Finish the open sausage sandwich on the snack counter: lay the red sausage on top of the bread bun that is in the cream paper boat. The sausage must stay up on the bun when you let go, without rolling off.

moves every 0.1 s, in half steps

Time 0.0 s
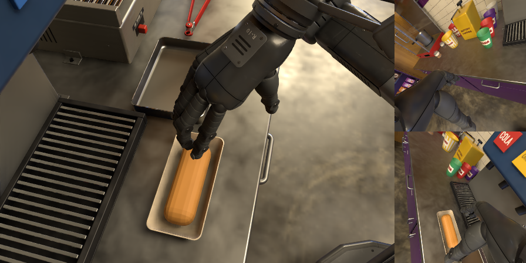C557 R512591309499600502415500447096t515488623i521606624m504606625r487607622l472604602e548597373 L536580212495600496587506550096t515512623i521394624m504394625r487393622l472396602e592563162

R504498499 L504498499
hold
Ri501500500r500489501l500498501
R502496499i502500500m501500500r500458494l502476507
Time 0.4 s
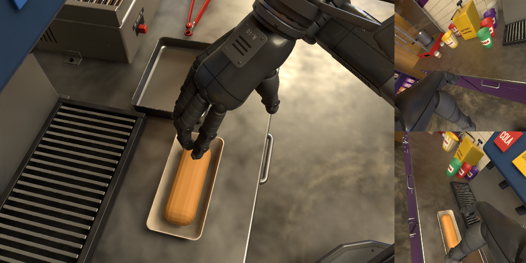C557 R512591309499600502415500447096t515488623i521606624m504606625r487604622l472604603e548597373 L536580212495600496587506550096t515512623i521394624m504394625r487393622l472396602e592563162

Ri502500500m502500500r502437467l506446496
Rr503451448l507440468
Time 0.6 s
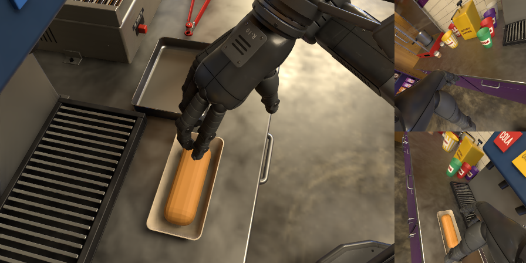C557 R512591309499600502415500447096t515488623i523605624m505606625r488560612l474575609e548597373 L536580212495600496587506550096t515512623i521394624m504394625r487393622l472396602e592563162

Rr502479458l505463455 L502498499
Rl501490466
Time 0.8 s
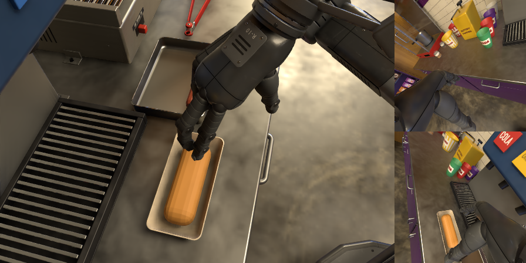C557 R512591309499600502415500447096t515488623i523606624m506606625r490540574l479538576e548597373 L536580212495600496587506550096t515512623i521394624m504394625r487393622l472396602e592563162

hold
Ri500498501r500501495l500501494
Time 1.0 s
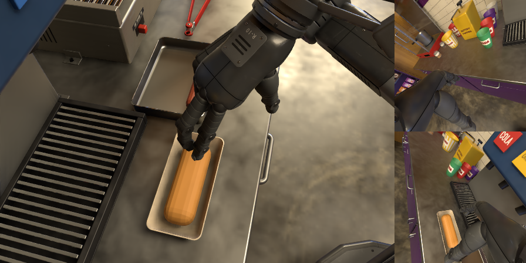C557 R512591309499600502415500447096t515488623i523606624m506606625r490539570l478538563e548597373 L536580212495600496587506550096t515512623i521394624m504394625r487393622l472396602e592563162

R500502508500504500500t500505501i500494501m500495500
R498506523500510500500
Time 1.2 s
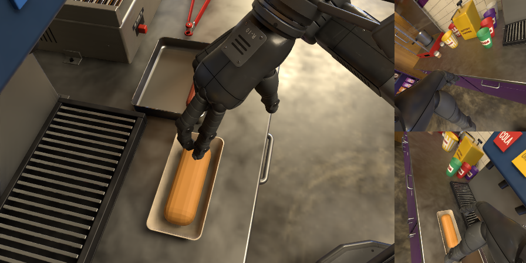C557 R511591309499600502415501448096t515489623i523603625m506605625r490540567l478539560e548597373 L536580212495600496587506550096t515512623i521394624m504394625r487393622l472396602e592563162

R493512541500516500500t500508501i501495500m500490500
R487518558501522498500t500507500i501495500m500495500
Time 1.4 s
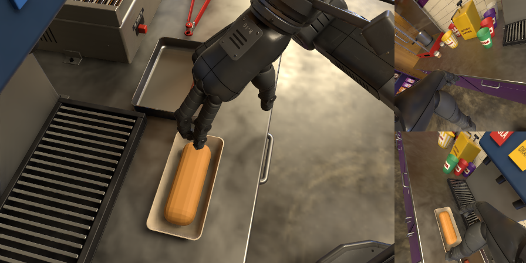C557 R511593313500600502412500453091t515494624i523599625m506600625r490540566l478539560e548602373 L536580212495600496587506550096t515512623i521394624m504394625r487393622l472396602e592563162

R485522565501526498500t500511500i500491500m500491500e509548502
R487524564501526498500t500505500i500497500m500499500e526538511
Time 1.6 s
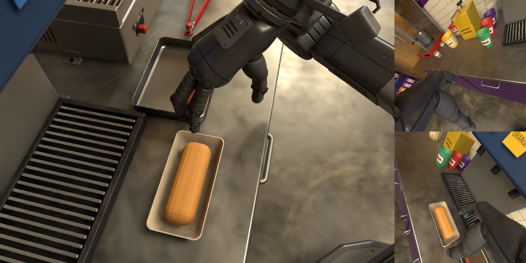C557 R509595320501600502408501461080t515500624i524594625m506595625r490540566l478539560e548607373 L536580212495600496587506550096t515512623i521394624m504394625r487393622l472396602e592563162

R488524566501528498500t500511501i500495501m500493500r500500499l501501499e536528517
R486526575502532499500t500504500i500497500m500497500r500499500l501500500e543528519
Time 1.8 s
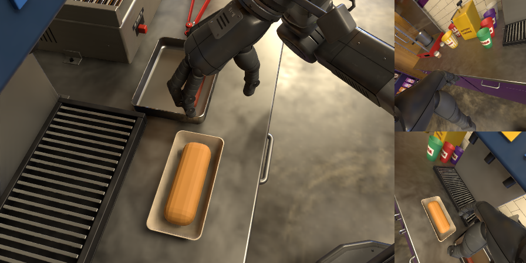C557 R507598327502600501404502470074t515504625i524592626m506593625r490540566l479539559e552610375 L536580212495600496587507550096t515512623i521394624m504394625r487393622l472396602e592563162

R483536586502534499500t500505500i500492500m500492500r500500501e544536517
R478540591501536498500t500507499i500491499m501489500r500500501e544536515
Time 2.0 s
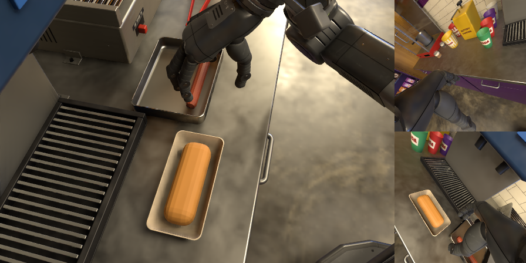C557 R505602336503600501402503483066t515508625i524588626m506589625r490540566l479539560e557614377 L536580212495600496587506550096t515512623i521394624m504394625r487393622l472396602e592563162

R476544592501538498500t500510500i500489500m501488500e548526515
R476548590503540497500t500511500i500488500m500488500e555516520
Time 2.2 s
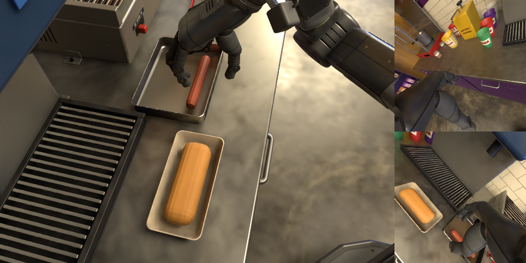C557 R503607346504600501400504496052t515513624i524581625m507581625r490540567l479539560e561617378 L536580212495600496587506550096t515512623i521394624m504394625r487393622l472396602e592563162

R479550587503538497500t500510500i500488500m500488500e560506522
R484552575501532498500t500509500i500494500m500495500e554506516
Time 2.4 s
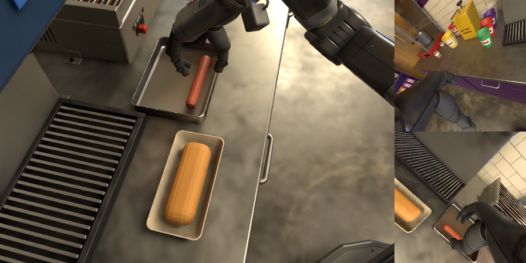C557 R500613355506600501401506511038t515520624i524573626m506573625r490540567l479539560e568617380 L536580212495600496587506550096t515512623i521394624m504394625r487393622l472396602e592563162

R486550562502524499500t500502500i500495500m500495500e542514509
R490542546501514502500t500503500
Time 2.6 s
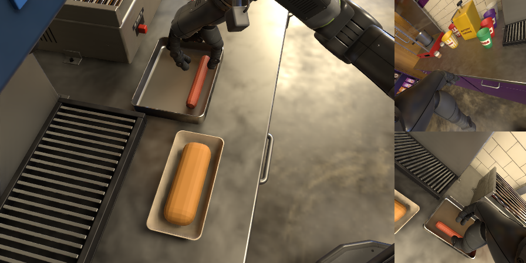C557 R499618362507600500402506520032t515524624i524570626m506571625r490540567l479539560e572619381 L536580212494600496587507550096t515512623i521394624m504394625r487393622l472396602e592563162

R494538531t500506499i500495499m500495499r500500499l500501499
R498522515t499500500i500499500m500499500
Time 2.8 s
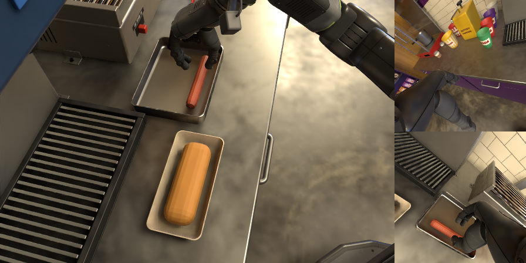C557 R498622366507600500403506522027t515526624i524567625m506568625r490540566l479539559e575621381 L536580212495600496587506550096t515512623i521394624m504394625r487393622l472396602e592563162

Rt499500500i500501500l500501500
Rt500499500l500500501
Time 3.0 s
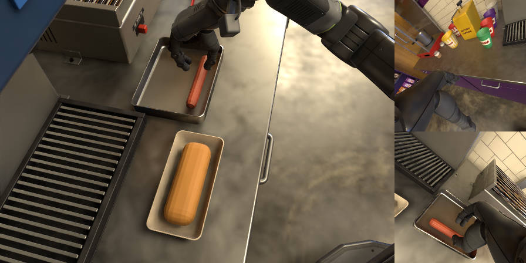C557 R498624367506600500403506522027t515525624i524567625m506568625r490540566l479540559e576622381 L536580212495600496587506550096t515512623i521394624m504394625r487393622l472396602e592563162

hold
hold
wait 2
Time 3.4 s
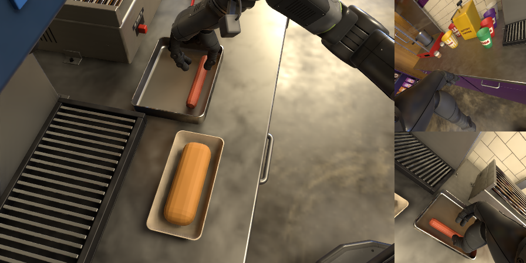C557 R498624367506600500403506522027t515526624i524568625m506568625r490540566l479539560e576622381 L536580212495600496587506550096t515512623i521394624m504394625r487393622l472396602e592563162

R501494498
hold
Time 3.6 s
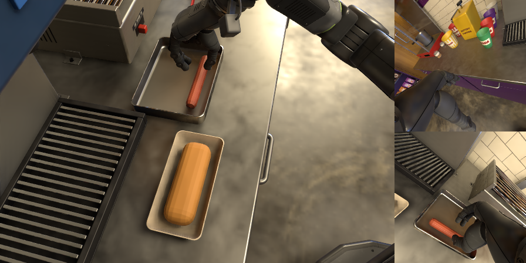C557 R498623367506600500403506522027t515526624i524568625m506568625r490540566l479539560e576622381 L536580212495600496587506550096t515512623i521394624m504394625r487393622l472396602e592563162

hold
hold
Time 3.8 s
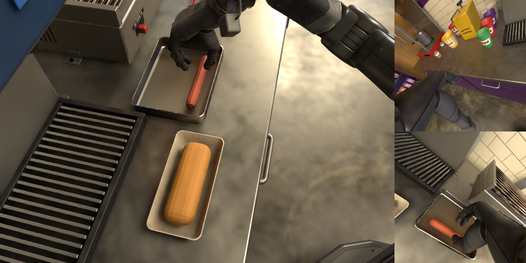C557 R498623367506600500403506522027t515526624i524568625m506568625r490540566l479539560e575621381 L536580212495600496587506550096t515512623i521394624m504394625r487393622l472396602e592563162

R502512501
R501526504
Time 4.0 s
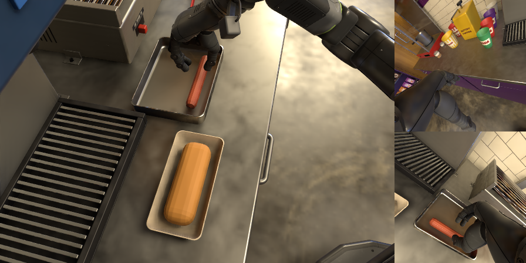C557 R498625367506600500403506522027t515526624i524568625m506568625r490540566l479539560e576622381 L536580212495600496587506550096t515512623i521394624m504394625r487393622l472396602e592563162

R501538504
R502542501
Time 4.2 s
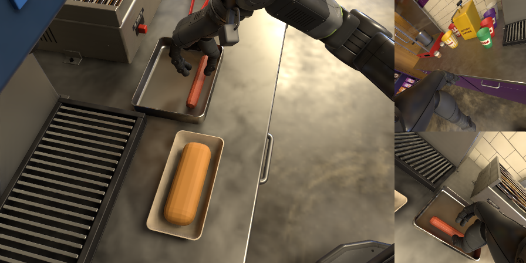C557 R498630367506600500403506522027t515526624i524568625m506568625r490540566l479539560e578624381 L536580212495600496587506550096t515512623i521394624m504394625r487393622l472396602e592563162

R502538499
R502530499t500501500i500498500m500498500
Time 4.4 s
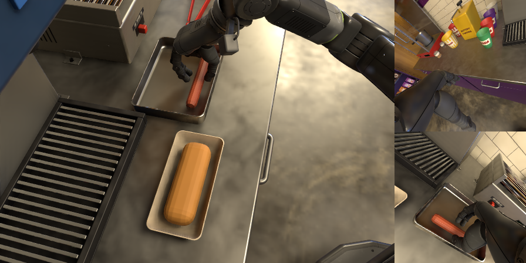C557 R498634368506600500403506522027t515526624i524568625m506568625r490540566l479539560e580626381 L536580212495600496587506550096t515512623i521394624m504394625r487393622l472396602e592563162

R502520499502500506500i500499500l500500499
R504512499503500512500i500498500m500499500l500499500
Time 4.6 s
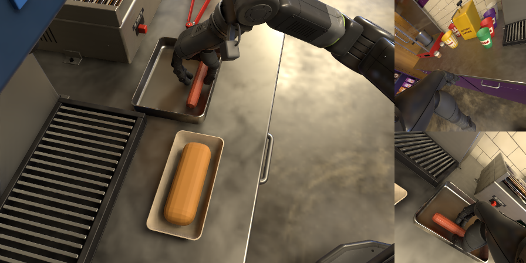C557 R498636368504600501403503522024t515528624i524567625m506566625r490540566l478539559e582627381 L536580212495600496587506550096t515512623i521394624m504394625r487393622l472396602e592563162

R506506498503500510500t500501500m500499500l500500499
Rt500499501m500500499l501500500
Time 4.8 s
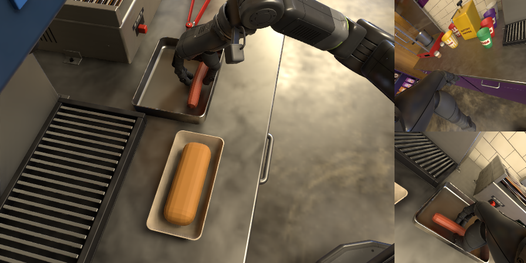C557 R498636368501600502403501522022t515529624i524566625m506566625r490540566l478539559e584629380 L536580212495600496587506550096t515512623i521394624m504394625r487393622l472396602e592563162

Rm500501500
Rt500500501i500497500m500497500
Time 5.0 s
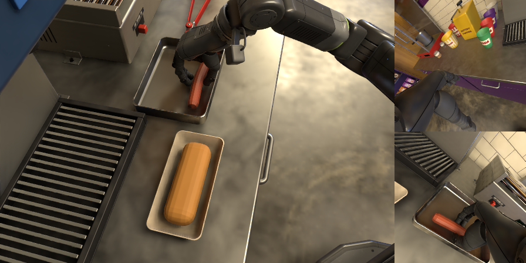C557 R498637368501600502403500522022t515529624i524566625m506566625r490540566l479539559e584629380 L536580212495600496587506550096t515512623i521394624m504394625r487393622l472396602e592563162

R502500499t500501500i500499500m500499500
Rt500502500i500499500r500500499l500500499
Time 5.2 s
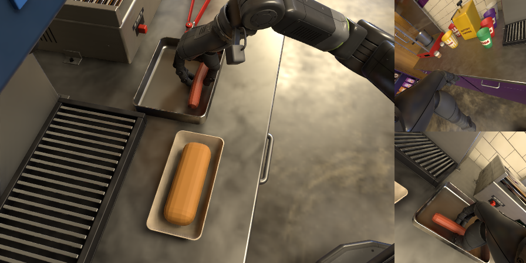C557 R498637368501600502403500522020t515530624i524564625m506565625r490540566l479539559e584629380 L536580212495600496587506550096t515512623i521394624m504394625r487393622l472396602e592563162

R500494500i500499500m500499500
R499486498r500501498l500500499
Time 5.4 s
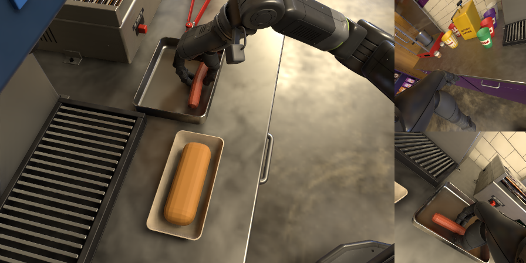C557 R498636368501600502403500522019t515530624i524564625m506564625r490540565l479539559e584629380 L536580212495600496587506550096t515512623i521394624m504394625r487393622l472396602e592563162

R501470498t500502500l500500499
R502456499i500498500e485480506
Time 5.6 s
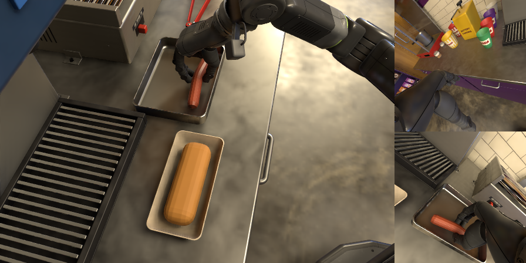C557 R498633368501600502403500522018t515531625i524564625m506564625r490541564l479539558e583628380 L536580212495600496587506550096t515512623i521394624m504394625r487393622l472396602e592563162

R501440498m500499500e477472507
R501434498t500503499
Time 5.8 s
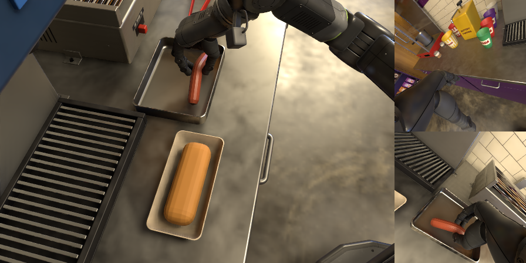C557 R498626368501600502403500522018t515531625i524563626m506564625r490541564l479539558e581625381 L536580212495600496587507550096t515512623i521394624m504394625r487393622l472396602e592563162

R501436496m500498499
R501448498i500498499
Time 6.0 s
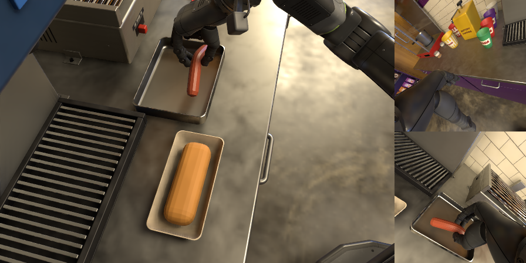C557 R498620367501600502403500522016t515532624i524563626m506563625r490541564l479539558e577623381 L536580212495600496587506550096t515512623i521394624m504394625r487393622l472396602e592563162

R501468498
Rm500499500
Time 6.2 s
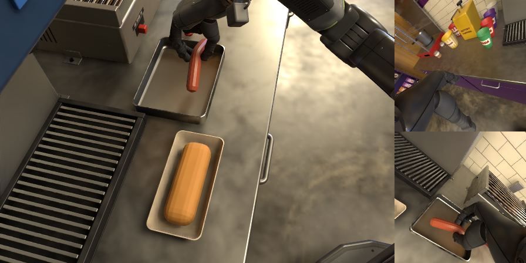C557 R498618367501600502403500522016t515532624i524562625m506563625r490541564l479539558e575621381 L536580212495600496587506550096t515512623i521394624m504394625r487393622l472396602e592563162

hold
hold
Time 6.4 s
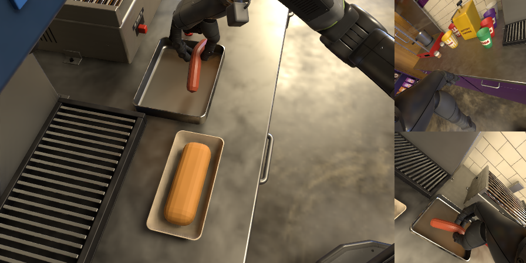C557 R498618367501600502403500522015t515532624i524562625m506563625r490541564l479539558e575621381 L536580212495600496587506550096t515512623i521394624m504394625r487393622l472396602e592563162

hold
hold
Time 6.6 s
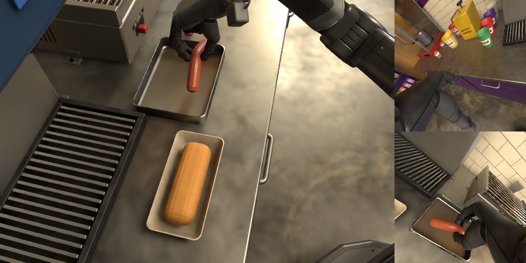C557 R498618367501600502403500522015t515532624i524562625m506563625r490541564l479539558e575621381 L536580212495600496587506550096t515512623i521394624m504394625r487393622l472396602e592563162

hold
hold
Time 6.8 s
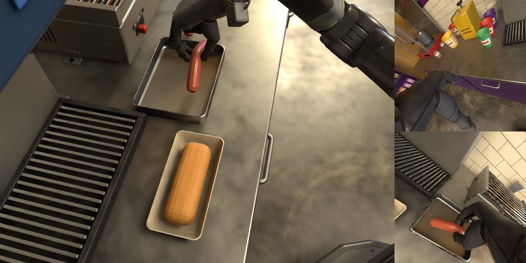C557 R498618367501600502403500522015t515532624i524562625m506563625r490541564l479539558e575621381 L536580212495600496587506550096t515512623i521394624m504394625r487393622l472396602e592563162

R501488487
R500480471
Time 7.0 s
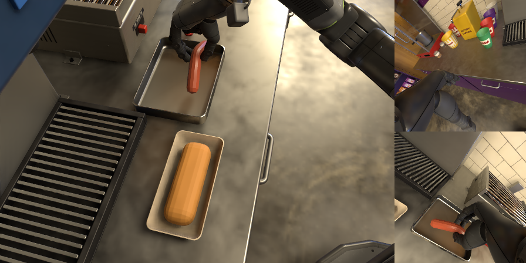C557 R498617366501600502402500522015t515532624i524562625m506563625r490541564l479539558e574621381 L536580212495600496587506550096t515512623i521394624m504394625r487393622l472396602e592563162

R498476449500502500500
R499478432
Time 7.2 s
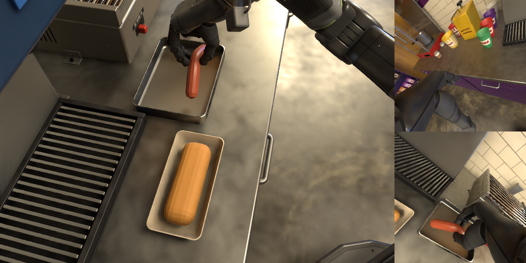C557 R497615360501600502403500523015t515532624i524562625m506563625r490541564l479539558e572619381 L536580212495600496587506550096t515512623i521394624m504394625r487393622l472396602e592563162

R499478415500502500500
R498480405500502500500
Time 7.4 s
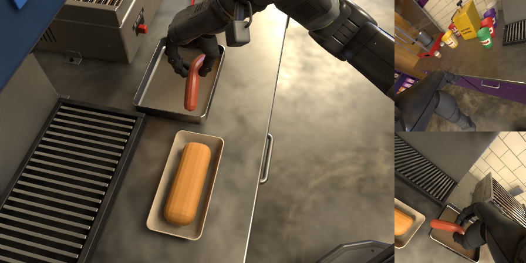C557 R497613351501600502403500524015t515532624i524562625m506563625r490541564l479539558e568616381 L536580212495600496587506550096t515512623i521394624m504394625r487393622l472396602e592563162

R496484399500502500500
R496490397500502500500
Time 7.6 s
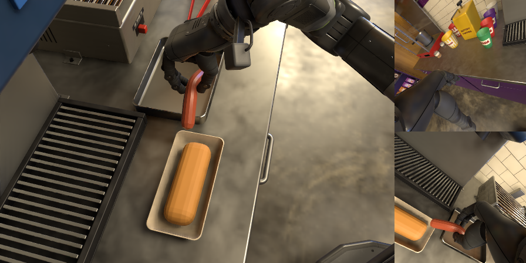C557 R496612340501600502403500525015t515532624i524562625m506563625r490541564l479539558e563611380 L536580212495600496587506550096t515512623i521394624m504394625r487393622l472396602e592563162

R496494397500502500500
R496494399500502500500
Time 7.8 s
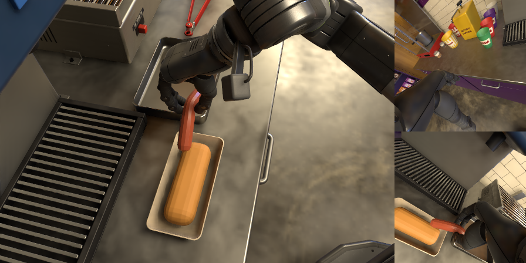C557 R495611329501600503403500525015t515532624i524562625m506563625r490541564l479539558e557606378 L536580212495600496587506550096t515512623i521394624m504394625r487393622l472396602e592563162

R495498404
R497504409498502501500
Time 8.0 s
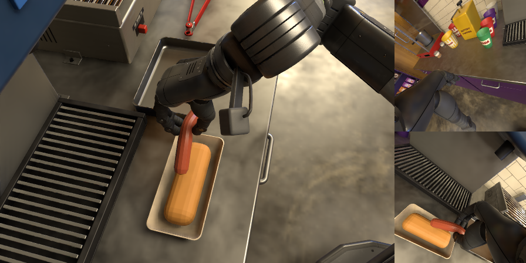C557 R495612319501600503403500526015t515532624i524562625m506563625r490541564l479539558e551600376 L536580212495600496587506550096t515512623i521394624m504394625r487393622l472396602e592563162

R498516426
R499522446
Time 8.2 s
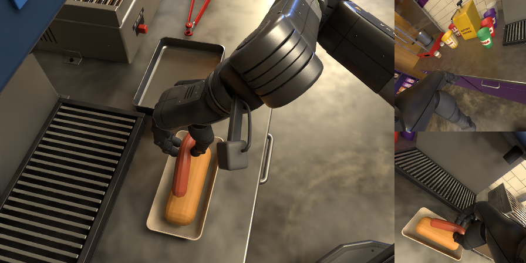C557 R494614312501600502404500527015t515532624i524562625m506563625r490541564l479539558e547595373 L536580212495600496587506550096t515512623i521394624m504394625r487393622l472396602e592563162

R502522470
R503516489
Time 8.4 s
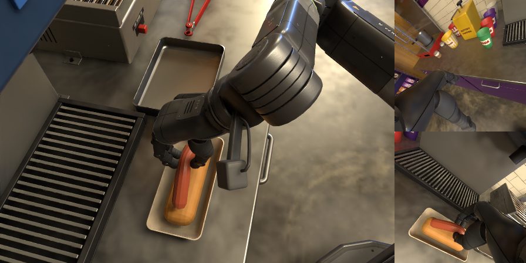C557 R494616309501600502404500526015t515532624i524562625m506563625r490541564l479539558e545594372 L536580212495600496587506550096t515512623i521394624m504394625r487393622l472396602e592563162

hold
R502500499
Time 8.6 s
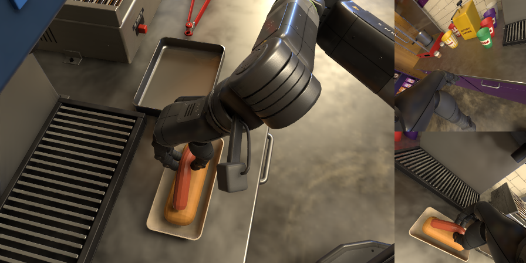C557 R494617309501600502404500527015t515532624i524562625m506563625r490541564l479539558e546594372 L536580212495600496587506550096t515512623i521394624m504394625r487393622l472396602e592563162

R502498499
hold
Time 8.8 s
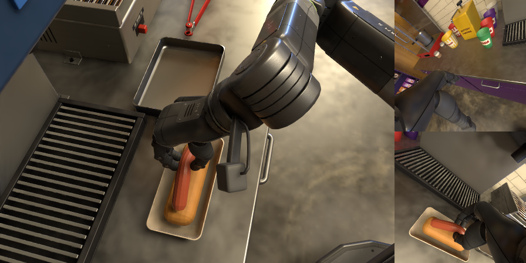C557 R494617309501600502404500526015t515532624i524562625m506563625r490541564l479539558e546594372 L536580212495600496587506550096t515512623i521394624m504394625r487393622l472396602e592563162

hold
hold
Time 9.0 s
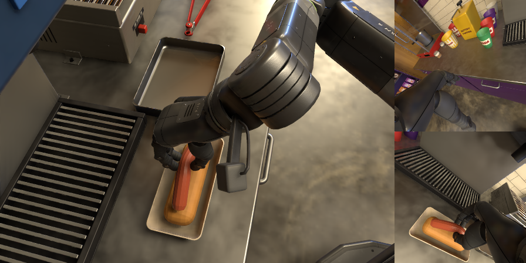C557 R494618309501600502404500526015t515532624i524562625m506563625r490541564l479539558e546594372 L536580212495600496587506550096t515512623i521394624m504394625r487393622l472396602e592563162

hold
hold
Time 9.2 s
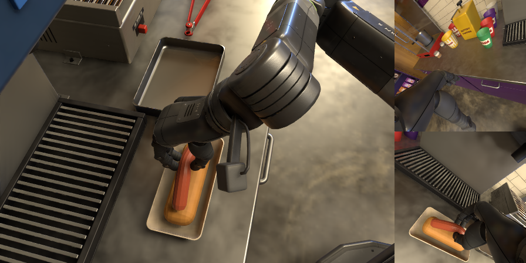C557 R494617309501600502404500526015t515532624i524562625m506563625r490541564l479539558e546594372 L536580212495600496587506550096t515512623i521394624m504394625r487393622l472396602e592563162

R504496501
hold
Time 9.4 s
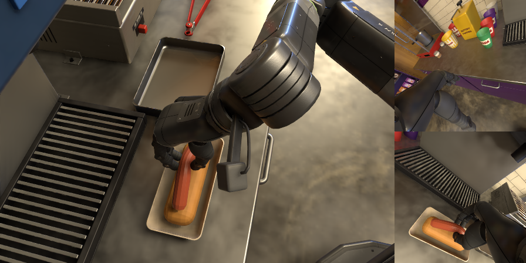C557 R494617309501600502404500526015t515532624i524562625m506563625r490541564l479539558e546594372 L536580212495600496587506550096t515512623i521394624m504394625r487393622l472396602e592563162

hold
hold
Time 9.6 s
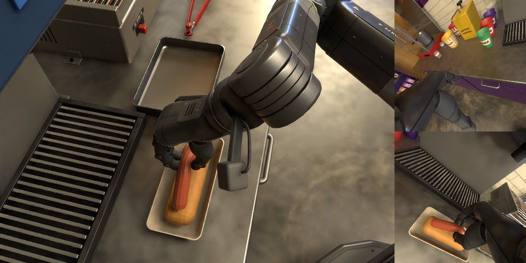C557 R494617309501600502404500526015t515532624i524562625m506563625r490541564l479539558e546594372 L536580212495600496587506550096t515512623i521394624m504394625r487393622l472396602e592563162

R501504498
R501510498
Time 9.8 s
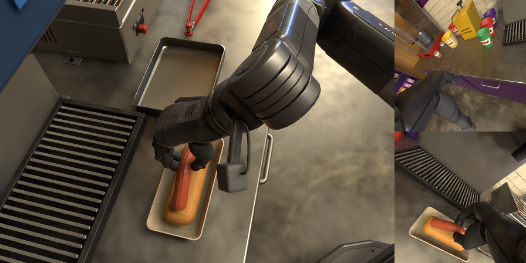C557 R494618309501600502404500526015t515532624i524562625m506563625r490541564l479539558e546594372 L536580212495600496587506550096t515512623i521394624m504394625r487393622l472396602e592563162

R502516499
R502520501
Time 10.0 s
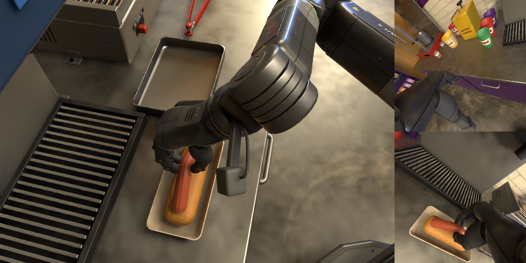C557 R494620309501600502404500526015t515532624i524562625m506563625r490541564l479539558e546595372 L536580212495600496587506550096t515512623i521394624m504394625r487393622l472396602e592563162

R502522501
R502520499
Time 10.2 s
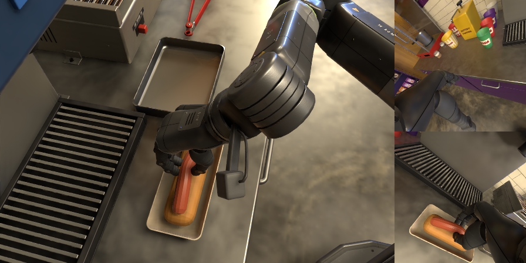C557 R494623309501600502404500526015t515532624i524562625m506563625r490541564l479539558e547596373 L536580212495600496587506550096t515512623i521394624m504394625r487393622l472396602e592563162

R502518499
R502516499
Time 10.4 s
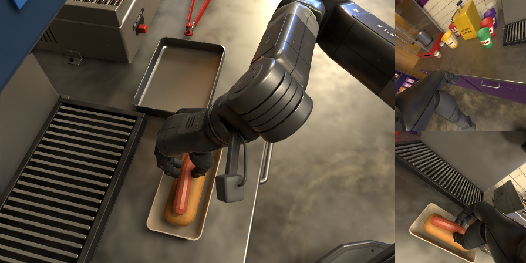C557 R494625309501600502404500526015t515532624i524562625m506563625r490541564l479539558e547597373 L536580212495600496587506550096t515512623i521394624m504394625r487393622l472396602e592563162

R504512499
R504506499
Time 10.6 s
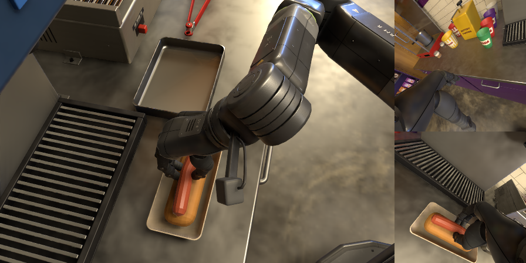C557 R494627309501600502404500526015t515532624i524562625m506563625r490541564l479539558e548597373 L536580212495600496587506550096t515512623i521394624m504394625r487393622l472396602e592563162

Rt500499500i500502500m500501500
Rt500494500i500506500m500505500r500499501l500500501
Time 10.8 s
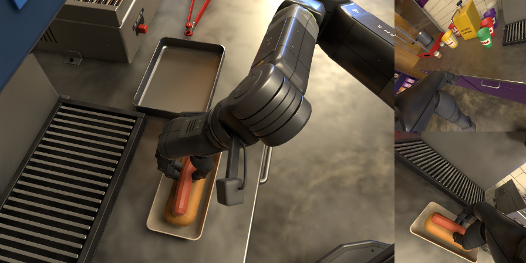C557 R494627309501600502404500526017t515531624i524563625m506564625r490541564l479539558e548597374 L536580212495600496587506550096t515512623i521394624m504394625r487393622l472396602e592563162

Rt500491500i500508500m500508500r500500502l500500502
Rr500500502
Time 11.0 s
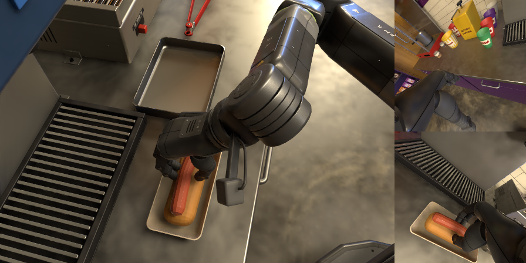C557 R494627309501600502404500526028t515525624i524569625m506569625r490541565l478539559e548597374 L536580212495600496587506550096t515512623i521394624m504394625r487393622l472396602e592563162

hold
hold
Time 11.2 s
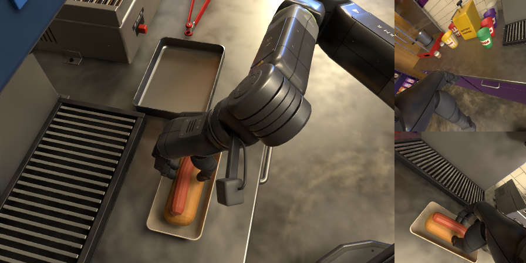C557 R494627309501600502404500526032t515523624i524570625m506571625r490541566l478539560e548597374 L536580212495600496587506550096t515512623i521394624m504394625r487393622l472396602e592563162

hold
hold
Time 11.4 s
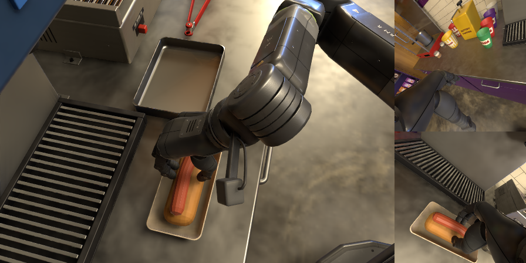C557 R494627309501600502404500526033t515523624i524570625m506571625r490541566l478539560e548597374 L536580212495600496587506550096t515512623i521394624m504394625r487393622l472396602e592563162

R504490499t500494500i500506500m500505500
R504478499t500496500i500504500m500503500
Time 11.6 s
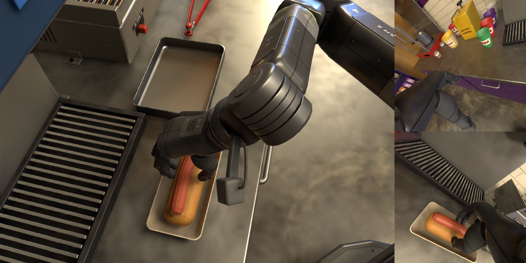C557 R494626309501600502404500526038t515520624i524574625m507574625r490541566l478539560e548597374 L536580212495600496587506550096t515512623i521394624m504394625r487393622l472396602e592563162

R504462501t500492500i500508500m500508500
R507450502t500498500i500502500m500502500
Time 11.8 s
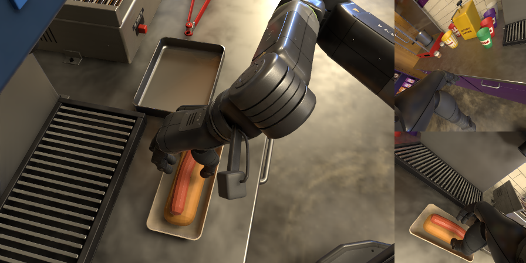C557 R494622310501600502404500527046t515517624i524577625m507577625r490541566l478539560e547596373 L536580212495600496587506550096t515512623i521394624m504394625r487393622l472396602e592563162

R517440508t500493500i499506500m500507500
R529436513t500498500i499502500m500502500
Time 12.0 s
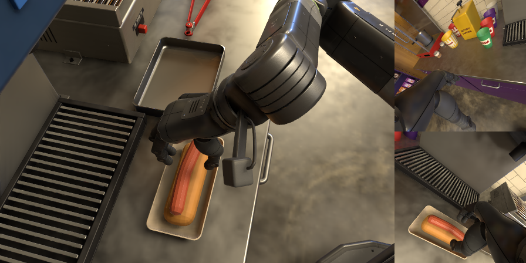C557 R496615311501600502404500527051t515514624i524579625m507580625r490541566l478539560e547595373 L536580212495600496587506550096t515512623i521394624m504394625r487393622l472396602e592563162

R541444521t500493500i500507500m500507500
R549458528t500498500i500502500m500501500
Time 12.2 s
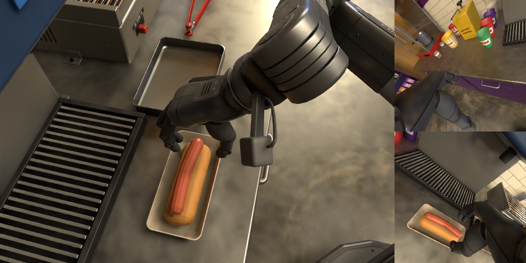C557 R501610313500600502404500526056t515511624i524583625m507583625r490541566l478539560e547595373 L536580212495600496587506550096t515512623i521394624m504394625r487393622l472396602e592563162

R540474522t500493500i500506500m500506500
R527486513t500490500i500510500m500510500
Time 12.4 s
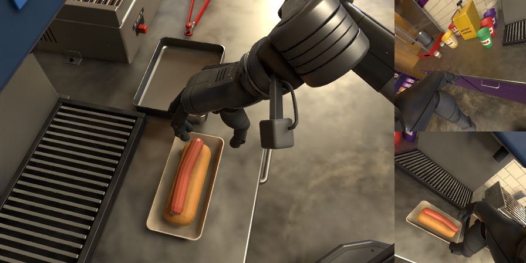C557 R504608315500600501404500526062t515508624i524585625m507585625r490541566l478539560e549597374 L536580212495600496587506550096t515512623i521394624m504394625r487393622l472396602e592563162

R519492509t500488500i500512500m500512500e508504506
R517492508
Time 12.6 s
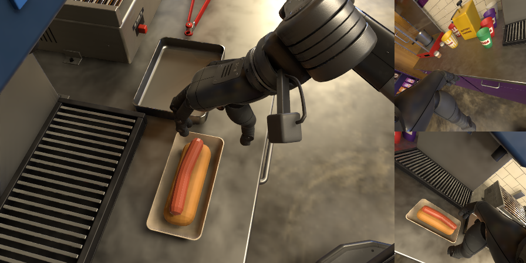C557 R506607316500600502404500526079t514500624i524594625m507594625r490541566l478539560e550598375 L536580212495600496587506550096t515512623i521394624m504394625r487393622l472396602e592563162

R514492504
Re505502505
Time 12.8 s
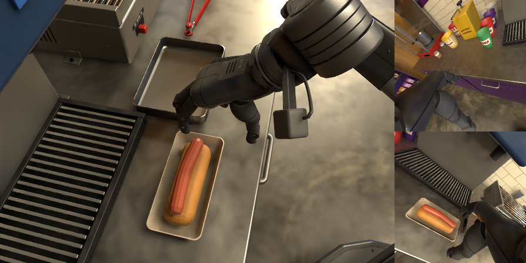C557 R507607317500600502404500526082t514498624i524595625m507595625r490541566l478539560e550598375 L536580212495600496587506550096t515512623i521394624m504394625r487393622l472396602e592563162

Re502500501
R502498499
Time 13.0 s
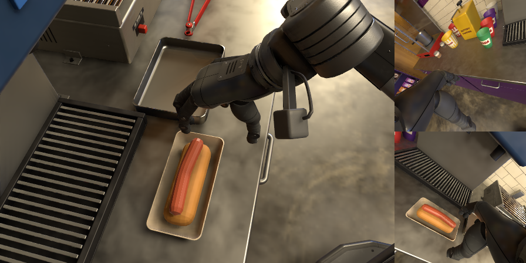C557 R507607317501600502404500526083t514498624i524595625m507595625r490541566l478539560e551598375 L536580212495600496587506550096t515512623i521394624m504394625r487393622l472396602e592563162

hold
hold
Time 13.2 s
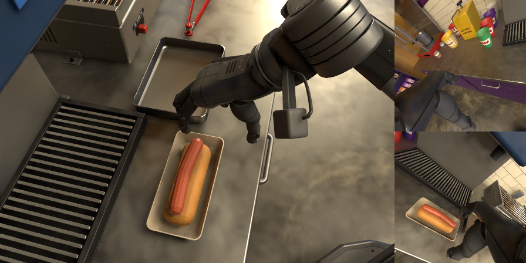C557 R507607317501600502404500526083t514498624i524595625m507595625r490541566l478539560e551598375 L536580212495600496587506550096t515512623i521394624m504394625r487393622l472396602e592563162

hold
hold
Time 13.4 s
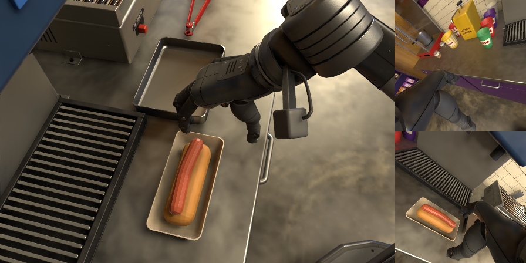C557 R507607317501600502404500526083t514498624i524595625m507595625r490541566l478539560e551598375 L536580212495600496587506550096t515512623i521394624m504394625r487393622l472396602e592563162

hold
hold
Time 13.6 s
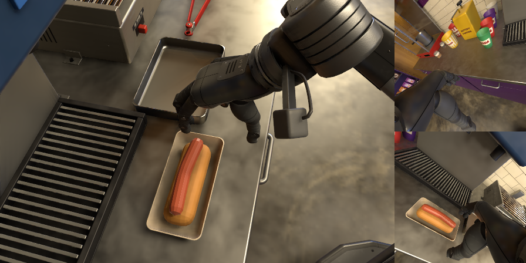C557 R507607317501600502404500526083t514498624i524595625m507595625r490541566l478539560e551598375 L536580212495600496587506550096t515512623i521394624m504394625r487393622l472396602e592563162

hold
hold
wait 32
done
